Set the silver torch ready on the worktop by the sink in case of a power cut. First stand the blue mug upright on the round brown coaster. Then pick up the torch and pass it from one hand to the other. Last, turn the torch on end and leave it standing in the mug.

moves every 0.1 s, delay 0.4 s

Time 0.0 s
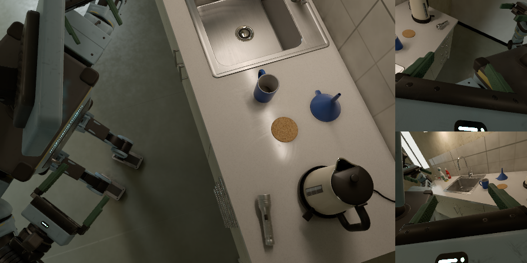C572 R436675276558507581580510441110e382739202 L433675372543550425414497449110e440699463

hold
L504499500
L511498500500499500500
L523497498
L535498496501498500500
L545501494501497500500
L550505492501497500500
L552509489501497500500
L552514487501497500500
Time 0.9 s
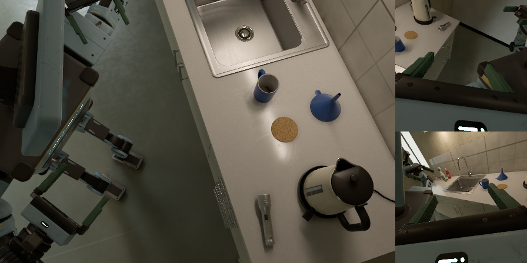C572 R436675276558507581580510441110e382739202 L440674372544550425415497448110e442700462

L551518486501496500500
L549522485501496500500
L545526484501497500500
L540530483501497500500
L536534486501496500500
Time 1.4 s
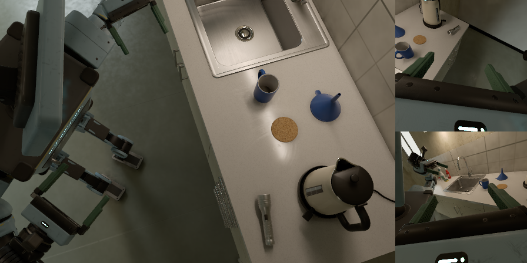C572 R436675276558507581580510441110e382739202 L469680366547552429418497443110e453706457

L532537490501497500500
L532537499501497500500
L534535509501497500500
L537533517501497500500
L539531522501497500500
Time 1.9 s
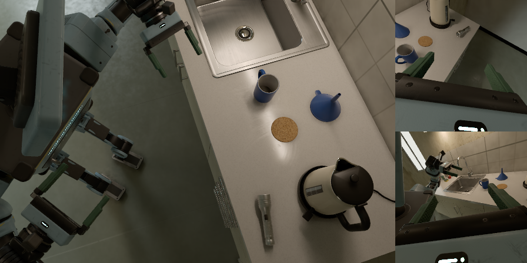C572 R436675276558507581580510441110e382739202 L490696358551554432421498439110e460718453

L541529524502497500500
L542529525502497500500
L542529525501497500500
L541529525501497500500
L541528525502496500500
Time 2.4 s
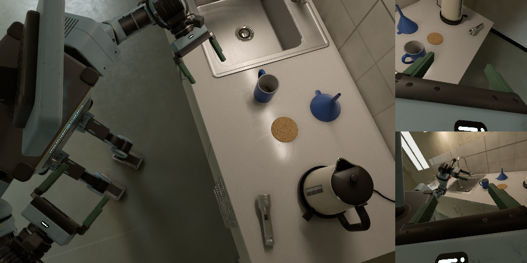C572 R436675276558507581580510441110e382739202 L510712366554555436424498435110e460743445

L541528524
L540529522501497500500
L539530520501497500500e502506494
L535530514501497500500e504506492
L529530506e505506491
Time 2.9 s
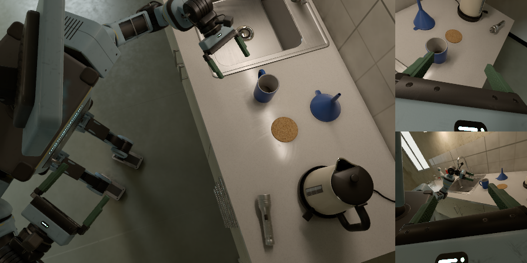C572 R436675276558507581580510441110e382739202 L530726378556556439427499432110e456750444

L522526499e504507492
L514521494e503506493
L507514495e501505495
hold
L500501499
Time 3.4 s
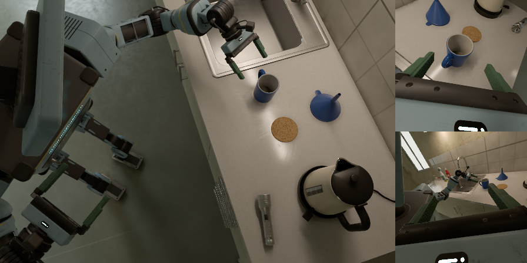C572 R436675276558507581580510441110e382739202 L550743385558557442430500429110e457754440

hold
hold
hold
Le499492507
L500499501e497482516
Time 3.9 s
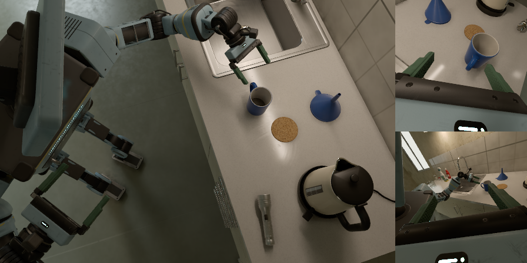C572 R436675276558507581580510441110e382739202 L552747383559557442430500429110e457756438

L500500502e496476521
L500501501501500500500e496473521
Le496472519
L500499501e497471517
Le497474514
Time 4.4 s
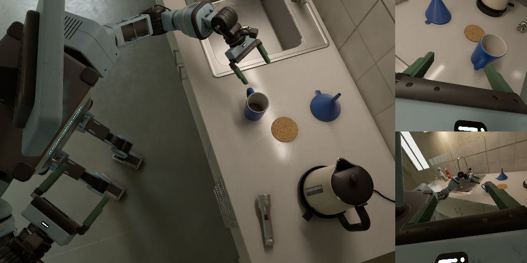C572 R436675276558507581580510441110e382739202 L552746383559557442430500429110e457752442

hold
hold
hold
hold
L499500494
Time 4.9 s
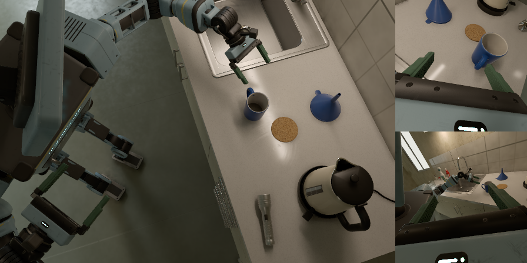C572 R436675276558507581580510441110e382739202 L552747383559557443430500429110e455738451

L498501487
L496503477
L494504467
L494505460
L495507458
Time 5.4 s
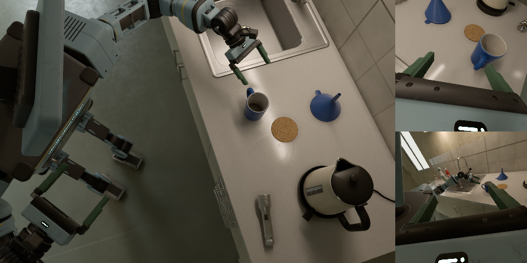C572 R436675276558507581580510441110e382739202 L552747382558557443430500429110e455737451

L499510460
L504513466501500501500
L510514473
L513514480500500500500
L510512487
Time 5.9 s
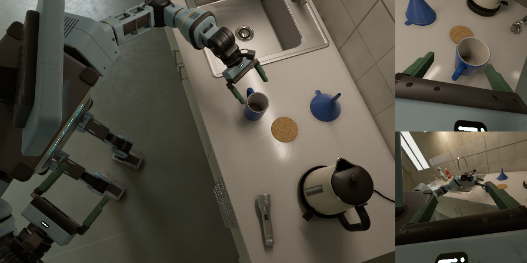C572 R436675276558507581580510441110e382739202 L549750361558557443430500429110e463743442

L507508493
L503504497
hold
L500499500
hold
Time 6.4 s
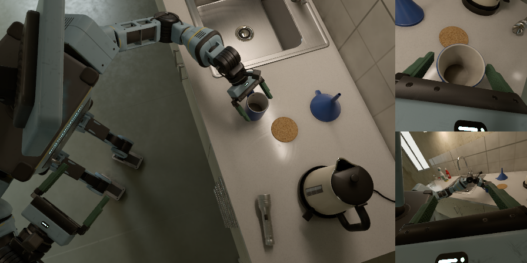C572 R436675276558507581580510441110e382739202 L554757351558558443430500429110e468750432

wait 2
L500500500500500500460
L500500500500500500460
L500500500500500500460
L500500500500500500460
L500500500500500500460
L500500500500500500490
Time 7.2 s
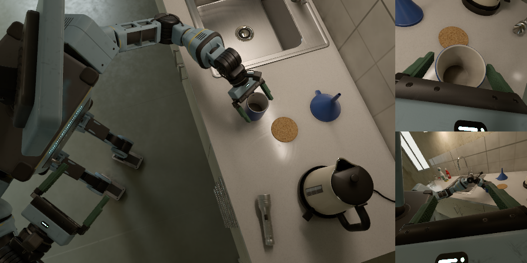C572 R436675276558507581580510441110e382739202 L555757351558558443430500429099e468750432

L500498500500500500490
L500493500500500500490
L500486500
L500481501
L500484501
hold
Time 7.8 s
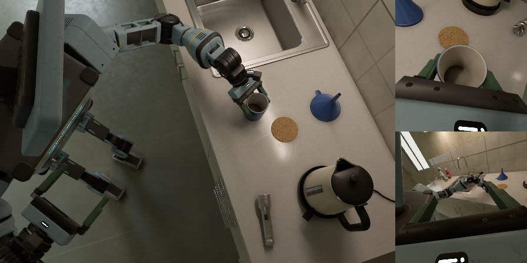C572 R436675276558507581580510441110e382739202 L555757351558558443430500429078e468750432

hold
hold
L505499496500499500500
L512499492500497500500
L522499486500495500500
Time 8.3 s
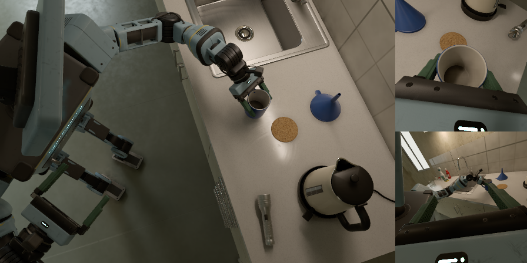C572 R436675276558507581580510441110e382739202 L555751351558558443430500429078e470747431

L531499482500493499500
L538498477501491499500
L541499475501490500500
L538500477500491500500
L532502481500492499500
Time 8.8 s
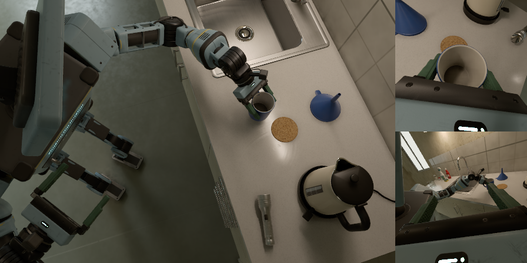C572 R436675276558507581580510441110e382739202 L560751348560558445433499426078e473749425

L522504487500494499500
L512504492
L505502497
hold
L500500501
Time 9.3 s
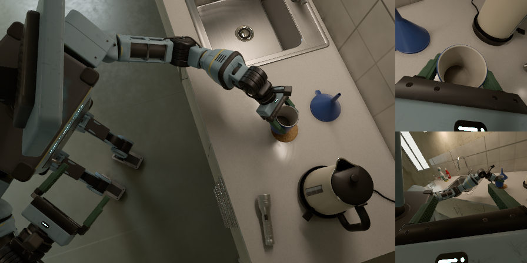C572 R436675276558507581580510441110e382739202 L581751335569558456446500416078e484746400

hold
hold
hold
L500502500
L501505501
L501507501500500501500
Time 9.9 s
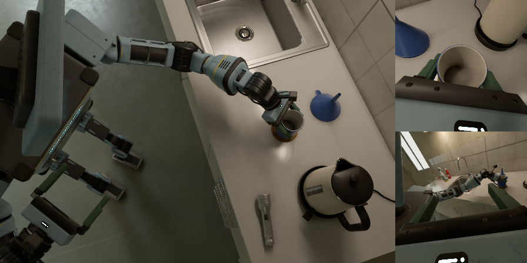C572 R436675276558507581580510441110e382739202 L583753334569558457447500415078e485746399

L501506500
L500503500
hold
hold
hold
L500501500500500500532
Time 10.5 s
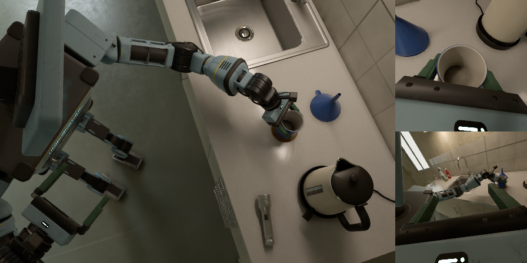C572 R436675276558507581580510441110e382739202 L584755334569558457447499415078e484747399

hold
hold
L500500500
hold
hold
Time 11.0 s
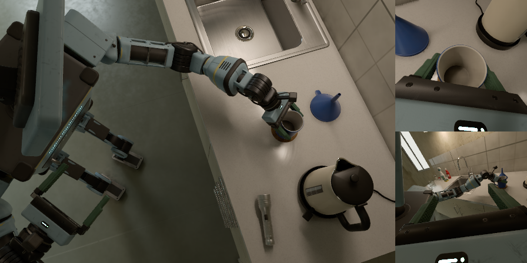C572 R436675276558507581580510441110e382739202 L584755334569558457447499415093e484747399

L498498501
L494495504
L488489508
L482482512
L476475515
L471470517
L470469512500502500500
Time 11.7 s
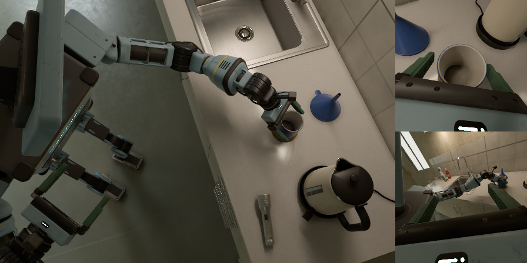C572 R436675276558507581580510441110e382739202 L582754336569558457447499415110e484747402

L472473503500506500500
L474481487499510500500
L477490472499514500500
L479497461499517500500
L481501457499518500500
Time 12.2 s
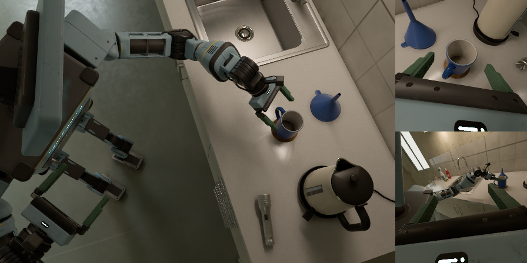C572 R436675276558507581580510441110e382739202 L568740342568558455446500416110e481745414

L483504454499519500500
L486509453499519500500
L489513453499519499500
L492519453499519499500
L495521453499518499500
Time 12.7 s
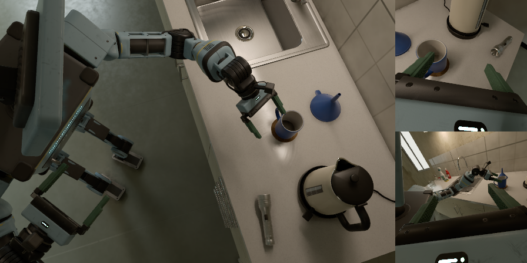C572 R436675276558507581580510441110e382739202 L557736328556557439427499432110e482745410

L496523454499517500500
L497524459499515500500
L499526465499511499500
L500525473500506499500
L501522481
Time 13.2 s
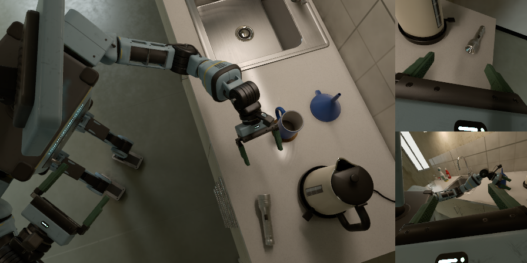C572 R436675276558507581580510441110e382739202 L552745300530555422407500464110e485747391

L502515490500500500500
L501507496
L501501500500500500500
L500500500
hold
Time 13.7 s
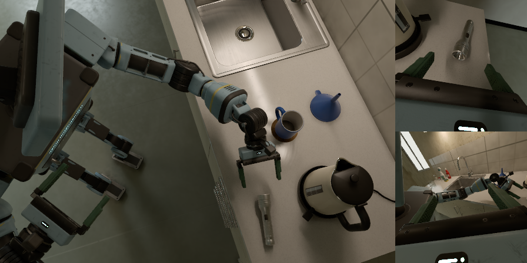C572 R436675276558507581580510441110e382739202 L552757285519554418403500478110e485747379

L500502498500500500460
L502505493
L504509486
L505513478
L506516475
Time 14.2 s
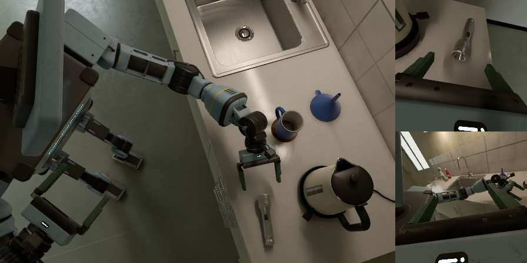C572 R436675276558507581580510441110e382739202 L552759284519554418403500478104e485747378

L506516475
L506513480
L504509486
L502505492
hold
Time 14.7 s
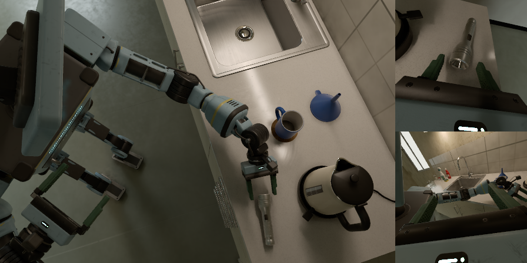C572 R436675276558507581580510441110e382739202 L555766273519554418402500478070e484744365

hold
hold
hold
hold
hold
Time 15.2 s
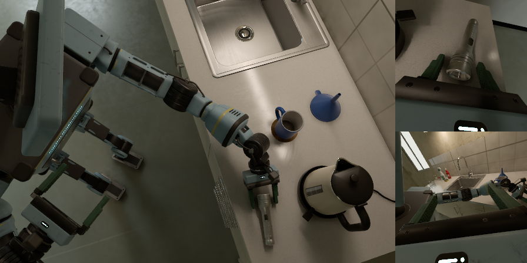C572 R436675276558507581580510441110e382739202 L556768269519554418403500478070e483741359

Le503497505
Le505494508
Le506492508
L500499500
L501499501e504492505
Le505490506
Le504489506
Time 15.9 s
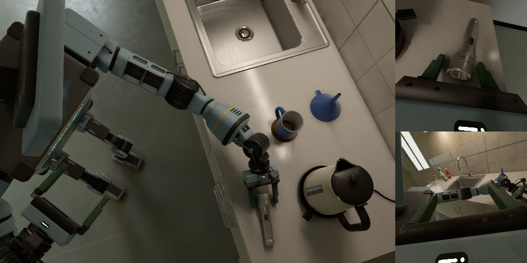C572 R436675276558507581580510441110e382739202 L556769269519554418403500477070e484740361

hold
L501500500500500499500e502494503
L500501500e502496502
L500499501500500500500
hold
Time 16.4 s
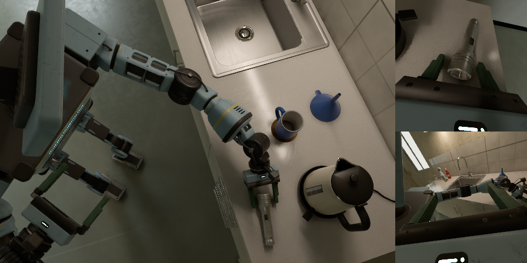C572 R436675276558507581580510441110e382739202 L556768269519554418403500478070e487735364

L500501500
hold
L500500499500500500472
hold
hold
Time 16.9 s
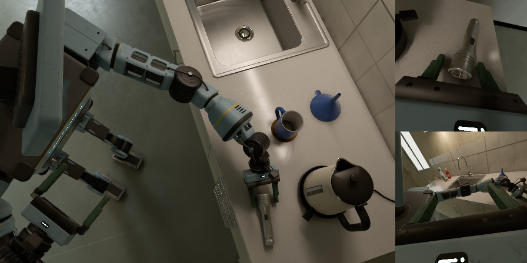C572 R436675276558507581580510441110e382739202 L556769269519554418403500477070e488734365

hold
hold
hold
L499500502500499500497
L498500504500497500500
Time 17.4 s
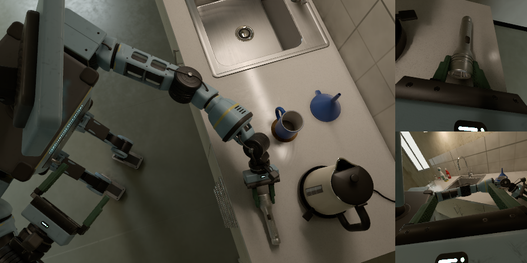C572 R436675276558507581580510441110e382739202 L556769269519554418403500477044e487734364

L495499509500493500500
L492499514500489499500
L489500516500487500500
L487500516500487500500e504496533
L487500515500486500500e501502527
L488500514500484501500
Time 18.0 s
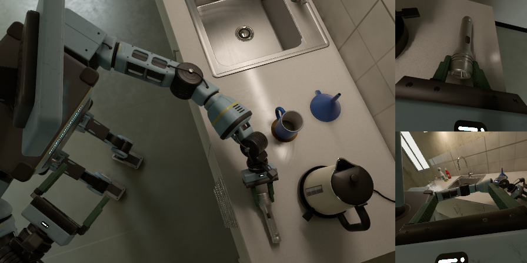C572 R436675276558507581580510441110e382739202 L555769270523554419404500472044e489734370

L491500514499482501500
L493499513499481500500
L493499512500480499500e497509503
L494499511500480499500e498506498
L494498510499481500500
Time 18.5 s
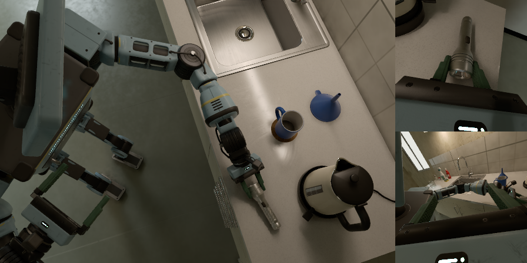C572 R436675276558507581580510441110e382739202 L548769279543555428414500449044e490734387

L495498509499481500500
L496498508500481499500
L496499507500481500500e500500484
L497499507500480500500e504487482
L497499507500480499500e505482480
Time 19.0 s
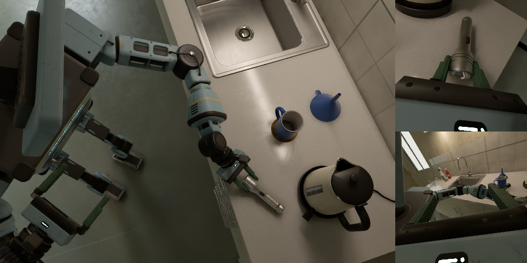C572 R436675276558507581580510441110e382739202 L545769286566554448438500422044e488740389

L497499506500481499500e503486479
L497499506500482500500e501491478
L496499506500483500500e500492479
L497499505500486500500e500492483
L498499504500490500500e499494487
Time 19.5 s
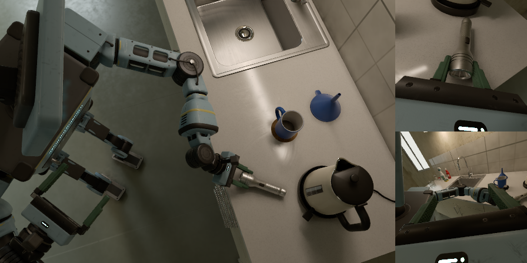C572 R436675276558507581580510441110e382739202 L542769290581554477473500404044e489736378

Le500496493
hold
hold
hold
L500501500
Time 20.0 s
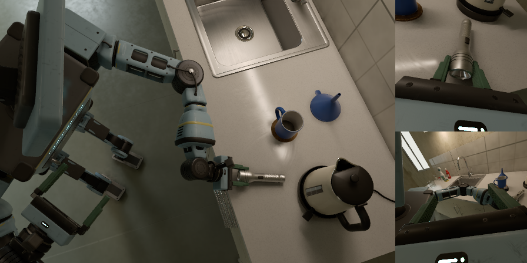C572 R436675276558507581580510441110e382739202 L541769293584555498497500400044e489733371

L500502500e501496499
L500503500e501494498
L500503500e501495498
L499503500500500500500e501497499
hold
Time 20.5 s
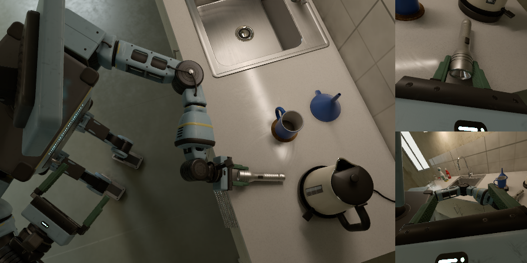C572 R436675276558507581580510441110e382739202 L541769293584555498498500400044e489732370

hold
hold
R500500500500500500475 L500502500500500501536
hold
L500501500
hold
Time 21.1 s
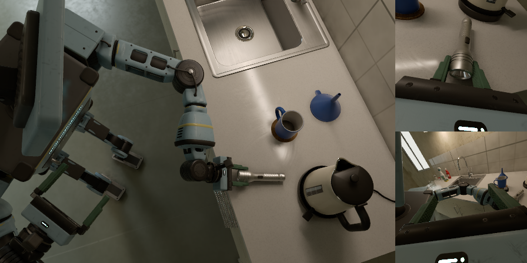C572 R436675276558507581580510441110e382739202 L541770293584554499498500400044e490731370

hold
hold
L498498500
L494495500e501494500
L489488502e504485503
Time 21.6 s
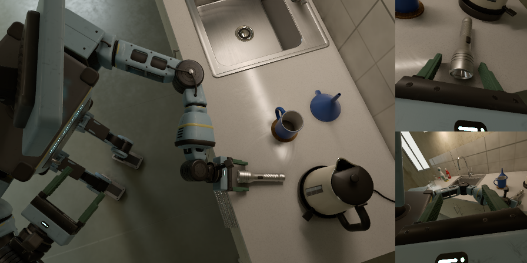C572 R436675276558507581580510441085e382739202 L541770293584555499498500400080e490731370

L484480504500502499500e506476507
L482475510500506499500e508472518
L485471517500510500500e508474533
R504501501500501501500 L490471525500513501500e506479546
R510503503499503501500 L494469528499515501500
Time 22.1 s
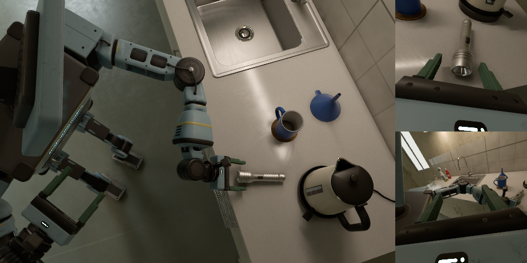C572 R436675276558507581580510441085e382739202 L537767293584554498498500400080e490728370

R519508505498506503500 L497472528497514502500
R530512507496509505500 L499478526494511504500
R540516508495512506500 L500484523491506507500
R547519509494514507500 L502489519489501510500
R549520509494515508500 L503493516487498512500
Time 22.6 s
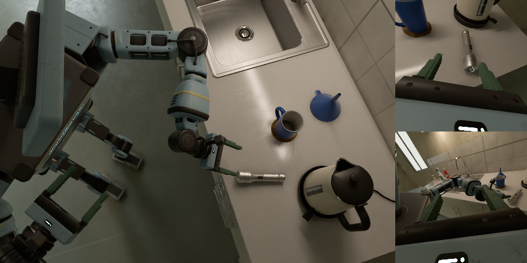C572 R440676277562509578577511438085e383738202 L531750306581554477474498403080e493714395

R550520509494515508500 L503495515487497513500
R549521510494515508500 L504495516487496513500
R546524510495515507500 L504495516486496513500
R542528508495514506500 L503494516486496513500
R539533507495512506500 L503494515487496512500
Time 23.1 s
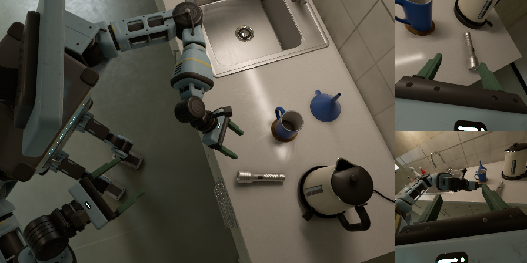C572 R462685281575524562561513421085e392731204 L531744315571560464473476407080e490713411

R536538506496511506500 L503493515487496512500
R533542506496511506500 L503494515486497513500
R531543507496510505500 L503493515486497513500
R531543507496510505500 L503493515487496513500
R531543506496510505500 L502493515487496513500
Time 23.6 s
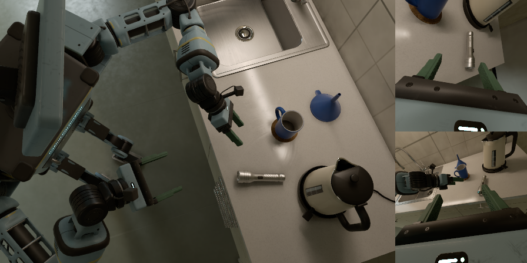C572 R485700286583538540538511408085e406728213 L533741324559565453488449415080e485714423

R530543506496510505500 L503493515486497513500
R530543506496510505500 L503493515486497512500
R531543506496510505500 L503493515487496512500
R530543506497509505500 L503493515487496513500
R529542506497508504500 L503492515486497513500
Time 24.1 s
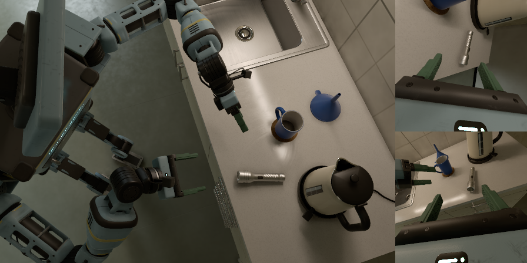C572 R503725289585550519518506402085e415735226 L535736332545564438511427433080e477714435

R528540505497507504500 L503492515486497513500
R525537503498506503500 L503492514487497512500
R521531501 L502494512489497510500
R516524500 L502495509492497508500
R510515500500500500500 L501496506495498505500
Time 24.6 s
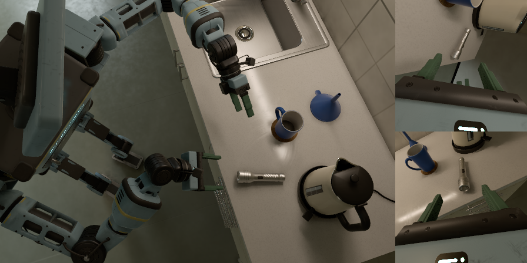C572 R518746292582557503503501400085e421740237 L536732340536557426531418452080e473714441

hold
R500501500 L500500501499500501500
hold
hold
R504502500
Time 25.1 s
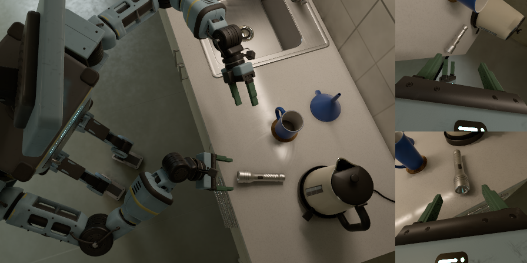C572 R527759293581559499499500400085e423743246 L537729345531550419545417466080e469714445

R508506500
R514510501e505492506
R518514501e508487508
R521515501e508489513
R521516500e508492515
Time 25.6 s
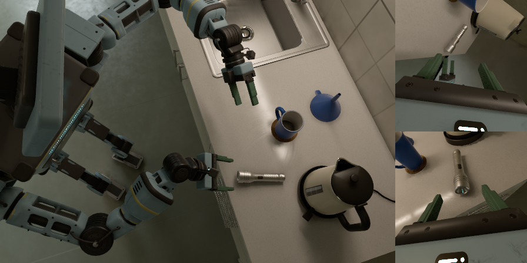C572 R528759292581559499499500400085e424743246 L537730345531550419546417467080e469714446

R518513501e508490514
R515510500
R511506500
R506505500
R503503500
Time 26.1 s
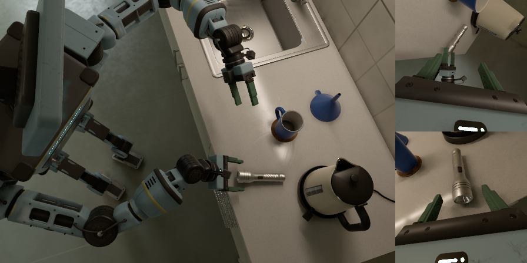C572 R538767293581559499499500400085e427738252 L537730345531550419546417467080e469714446

hold
hold
hold
R500500500500500500460 L500500500500500500495
R500500500500500500460
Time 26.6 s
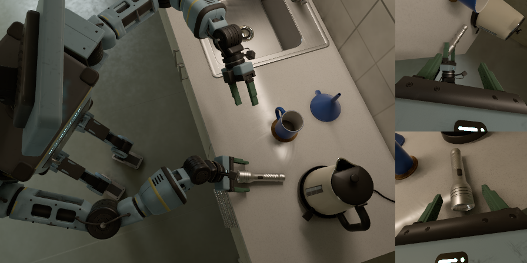C572 R542770293581559499499500400085e429736257 L537730345531550419545417467080e469714446

R500500500500500500460
R500500500500500500460
R500500500500500500460
R500500500500500500490
R500497500500500500490
R500492500500500500490 L501500499
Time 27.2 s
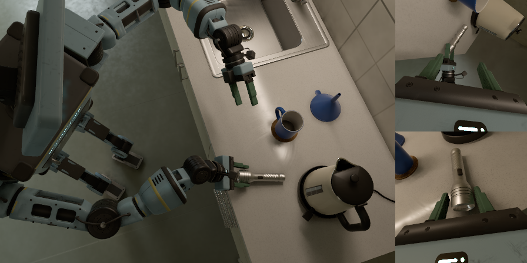C572 R542770293581559499499500400044e429736257 L537730345531550419545417467075e469714446

R500484500
R500475501500498499500 L500501498
R498472503500496499500 L500501498
R497473506501492499500 L500502498
R496478508501488498500 L501502498
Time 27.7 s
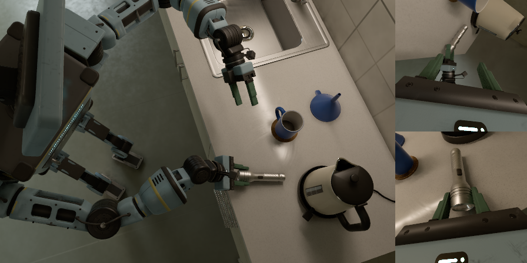C572 R542769293581559499499500400043e429736257 L537730345531550419546417467075e469714445

R495483511501484498500 L501502498
R493487513501482498500 L501501498
R493488514501481498500 L501501498
R493489514501481497500 L500501498
R492488514501481497500 L500502498
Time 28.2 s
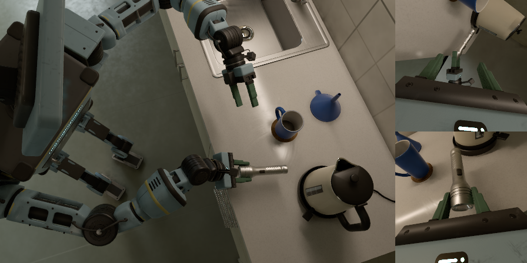C572 R541756295581558509511501401043e430731252 L538730344531550419545417467075e469715445

R491489513501481498500 L501502498
R492488513502481498500 L501501497
R492488513502481498500 L501501497
R491489514501481498500 L501501498
R491489513501482497500 L501502498
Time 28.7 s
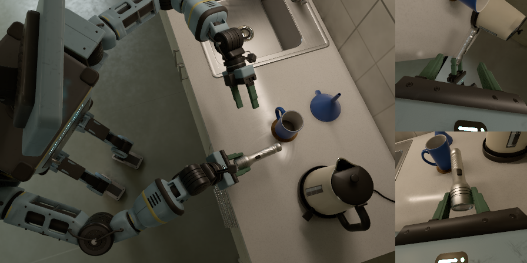C572 R537750302575555537544501410043e428729246 L538731343531550419545417467075e470715444

R491489512501482497500
R492491510501484498500 L500501498
R494492508501488499500
R496495506501492499500 L500500499
hold
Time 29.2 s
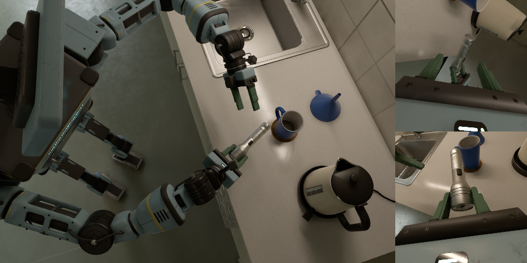C572 R532743310557551564574501433043e429728250 L539732341531550419546417467075e471715443

hold
hold
L502502496e503497497
L503505490
L505509483
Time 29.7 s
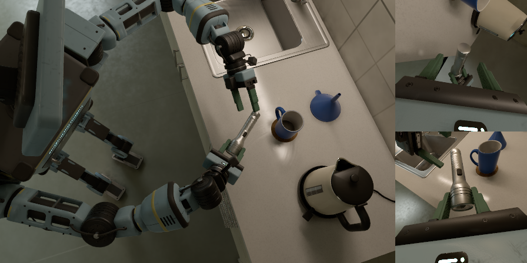C572 R530741313546550573584500446043e431727253 L539732341531550419546417467075e471715443

L507512478500501500500
L508512477
L507511479
L505509485
L503506490
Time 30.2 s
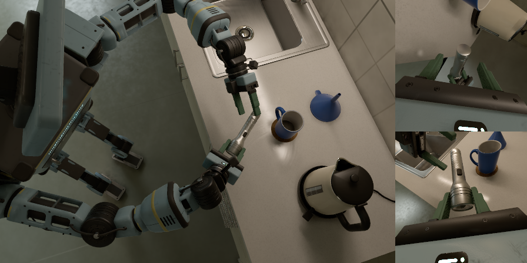C572 R530741313547550573584500446043e431727253 L540735335531550419546418467075e475716438

hold
L500501499
hold
hold
L500499500500500500460
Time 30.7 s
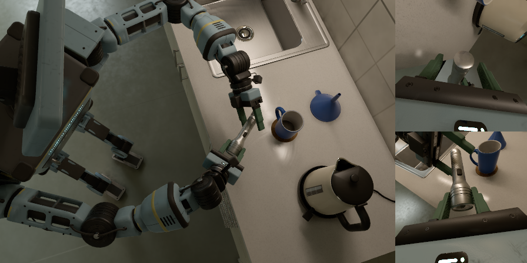C572 R530741313547550573584500446043e431727253 L544739327530550419545417466075e479718432

L500499500500500500460
L500499500500500500460
L500500500500500500460
L500500500500500500460
L500499500500500500472
hold
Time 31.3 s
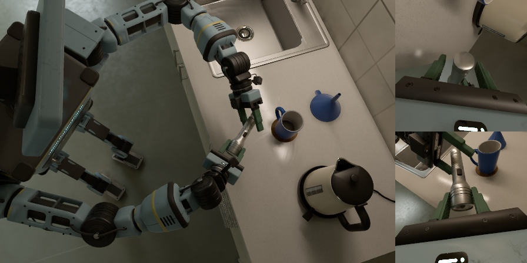C572 R530741313547550573584500446043e431727253 L544739327530550419545417466049e479718432

hold
hold
R499500500500499500540
R499500500499499500540
R500500500499500500539
R500500500500500500500
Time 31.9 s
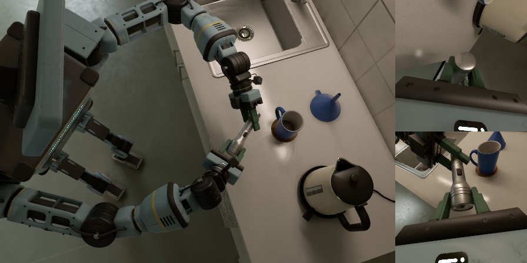C572 R530741313547550573584500446043e431727253 L544739327530550419546418466028e479718432

hold
hold
R500499499
R497496496 L500500501
R494492490 L502500502
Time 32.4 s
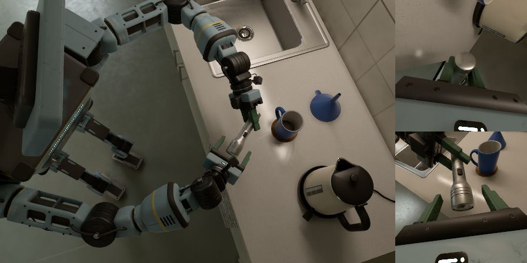C572 R530741313547550573584500446085e431727253 L544739327530550419545418466028e480718432

R488486481 L505498506500500499500
R484480474500501500500 L508496510501500498500
R481481470500504501500 L511492511504501496500
R480486470499508501500 L514488510507503493500
R481494470499512501500 L515484506510504490500
R481499472499515502500 L515481503511504488500
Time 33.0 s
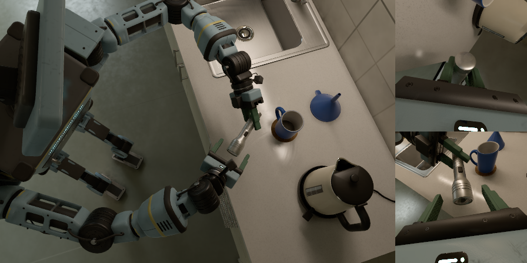C572 R527737309547550573584500446085e429727247 L545739328531550419545417466028e479718432

R481503474499517502500 L514479500512504487500
R482504475498517502500 L515479501512504487500
R483505475498517502500 L515480500512505487500
R484504476498516502500 L515480501512505487500
R487503480499513502500 L515479500512504487500
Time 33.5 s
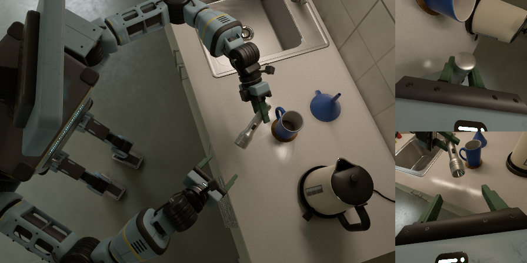C572 R516732292560552561571500430085e416727224 L553732332535557426528418450028e482714428

R490502486500510501500 L515478501512504487500
R495502493500506501500 L515479501513504487500
R498501498 L515480501513504487500
L515479500512505487500e505485486
L515479500512505487500e503485488
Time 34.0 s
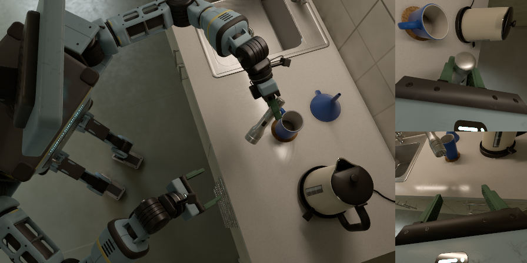C572 R508733280572555542550500414085e408726215 L560722332544563436505427432028e485709422

L514478500512505487500
L514480501512504487500
L515486501512504487500
L516494502513505487500
L516502503513505487500
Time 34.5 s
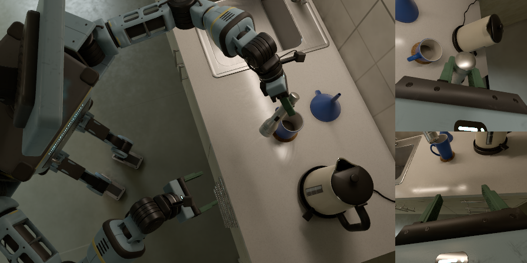C572 R507734279574556538546500411085e407727214 L569710333556564448481449416028e488701413

L516509503512505487500
L515514502512505487500
L514515502511504488500
L511512502509503490500
L509509502507503493500
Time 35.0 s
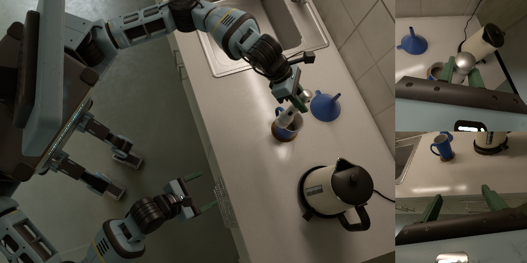C572 R507734279574556538546500411085e407727214 L576706333567561457465474410028e489699409

L504504501504502496500
L501501500
hold
hold
L500504500
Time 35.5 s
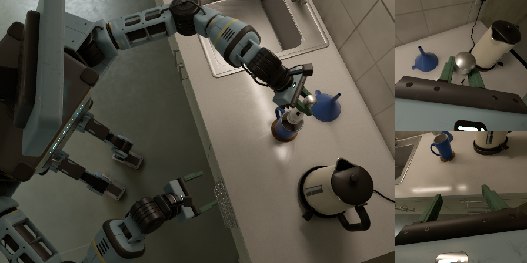C572 R507734279574556538546500411085e407727214 L584713334576554463456500410028e490702409

L500510500
L499520500
L499526500
L499531499
L500532499e498511505
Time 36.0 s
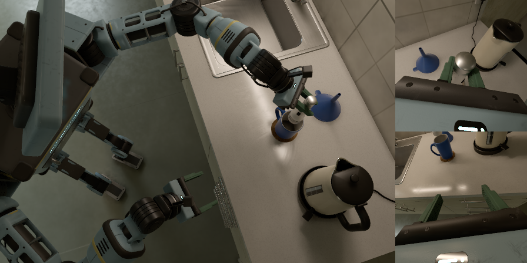C572 R507734279574556538546500411085e407727214 L584715334576553463456500410028e490703409

L499532500e498510505
L499529500499501500500e500511502
L499524500e499510502
L500519500500500500500e500507500
L499512500
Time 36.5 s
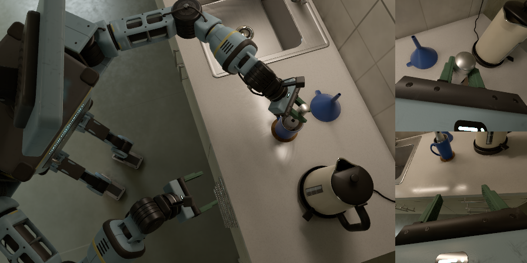C572 R507734279574556538546500411085e407727214 L584730334576553463456500410028e490708411

L499507499
hold
hold
hold
L500500500500500500540
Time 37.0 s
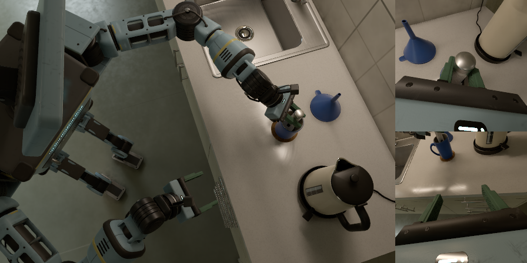C572 R507734279574556538546500411085e407727214 L584740334576553462455500410028e490713411

L500500500500500499540
L500500500500500500540
L500501500500500500500
hold
hold
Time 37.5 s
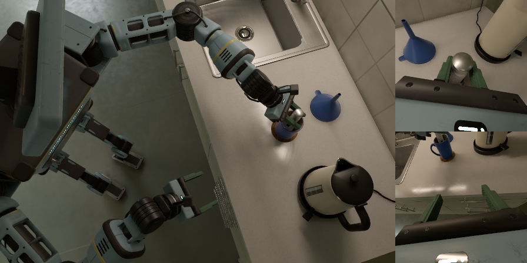C572 R507734279574556538546500411085e407727214 L584741334576553462455500410050e490713411

L499499501
L497497502
L493494504
L486490507
L480485510
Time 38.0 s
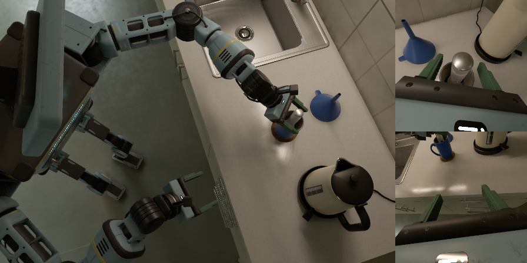C572 R507734279574556538546500411085e407727214 L584741334576553462455500410075e490713412

L475481512
L472478514
L470474515
L469473515
L470474515e486490523
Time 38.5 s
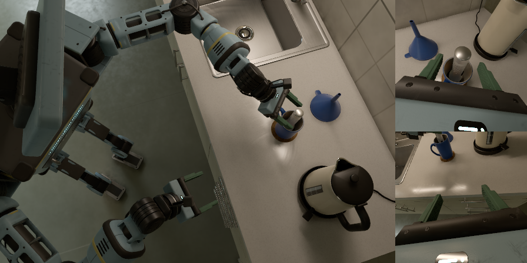C572 R507734279574556538546500411085e407727214 L575734338576552462456500410075e486711420

L472475514e486489521
L478479511500500501500
L484485508
L491493504
hold
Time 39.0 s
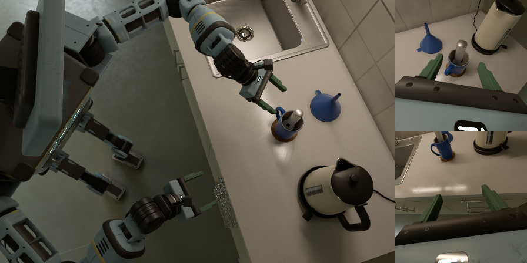C572 R506734279574556538546500411085e407727214 L559721346576552462455500411075e479707433

hold
hold
hold
hold
hold
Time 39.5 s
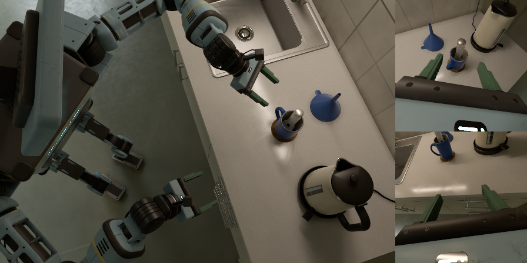C572 R507734279574556538546500411085e407726214 L554717349576553462455500410075e477706436

hold
hold
hold
hold
hold
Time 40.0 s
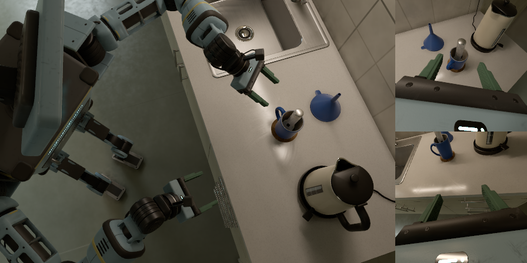C572 R507734279574556538546500411085e407726214 L555717349576553462455500411075e477705435

hold
hold
hold
hold
hold
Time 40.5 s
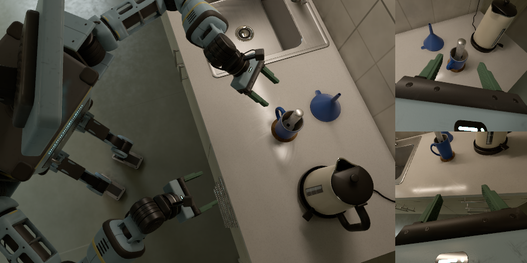C572 R507734279574556538546500411085e407726214 L555717349576553462455500411075e477705435

done
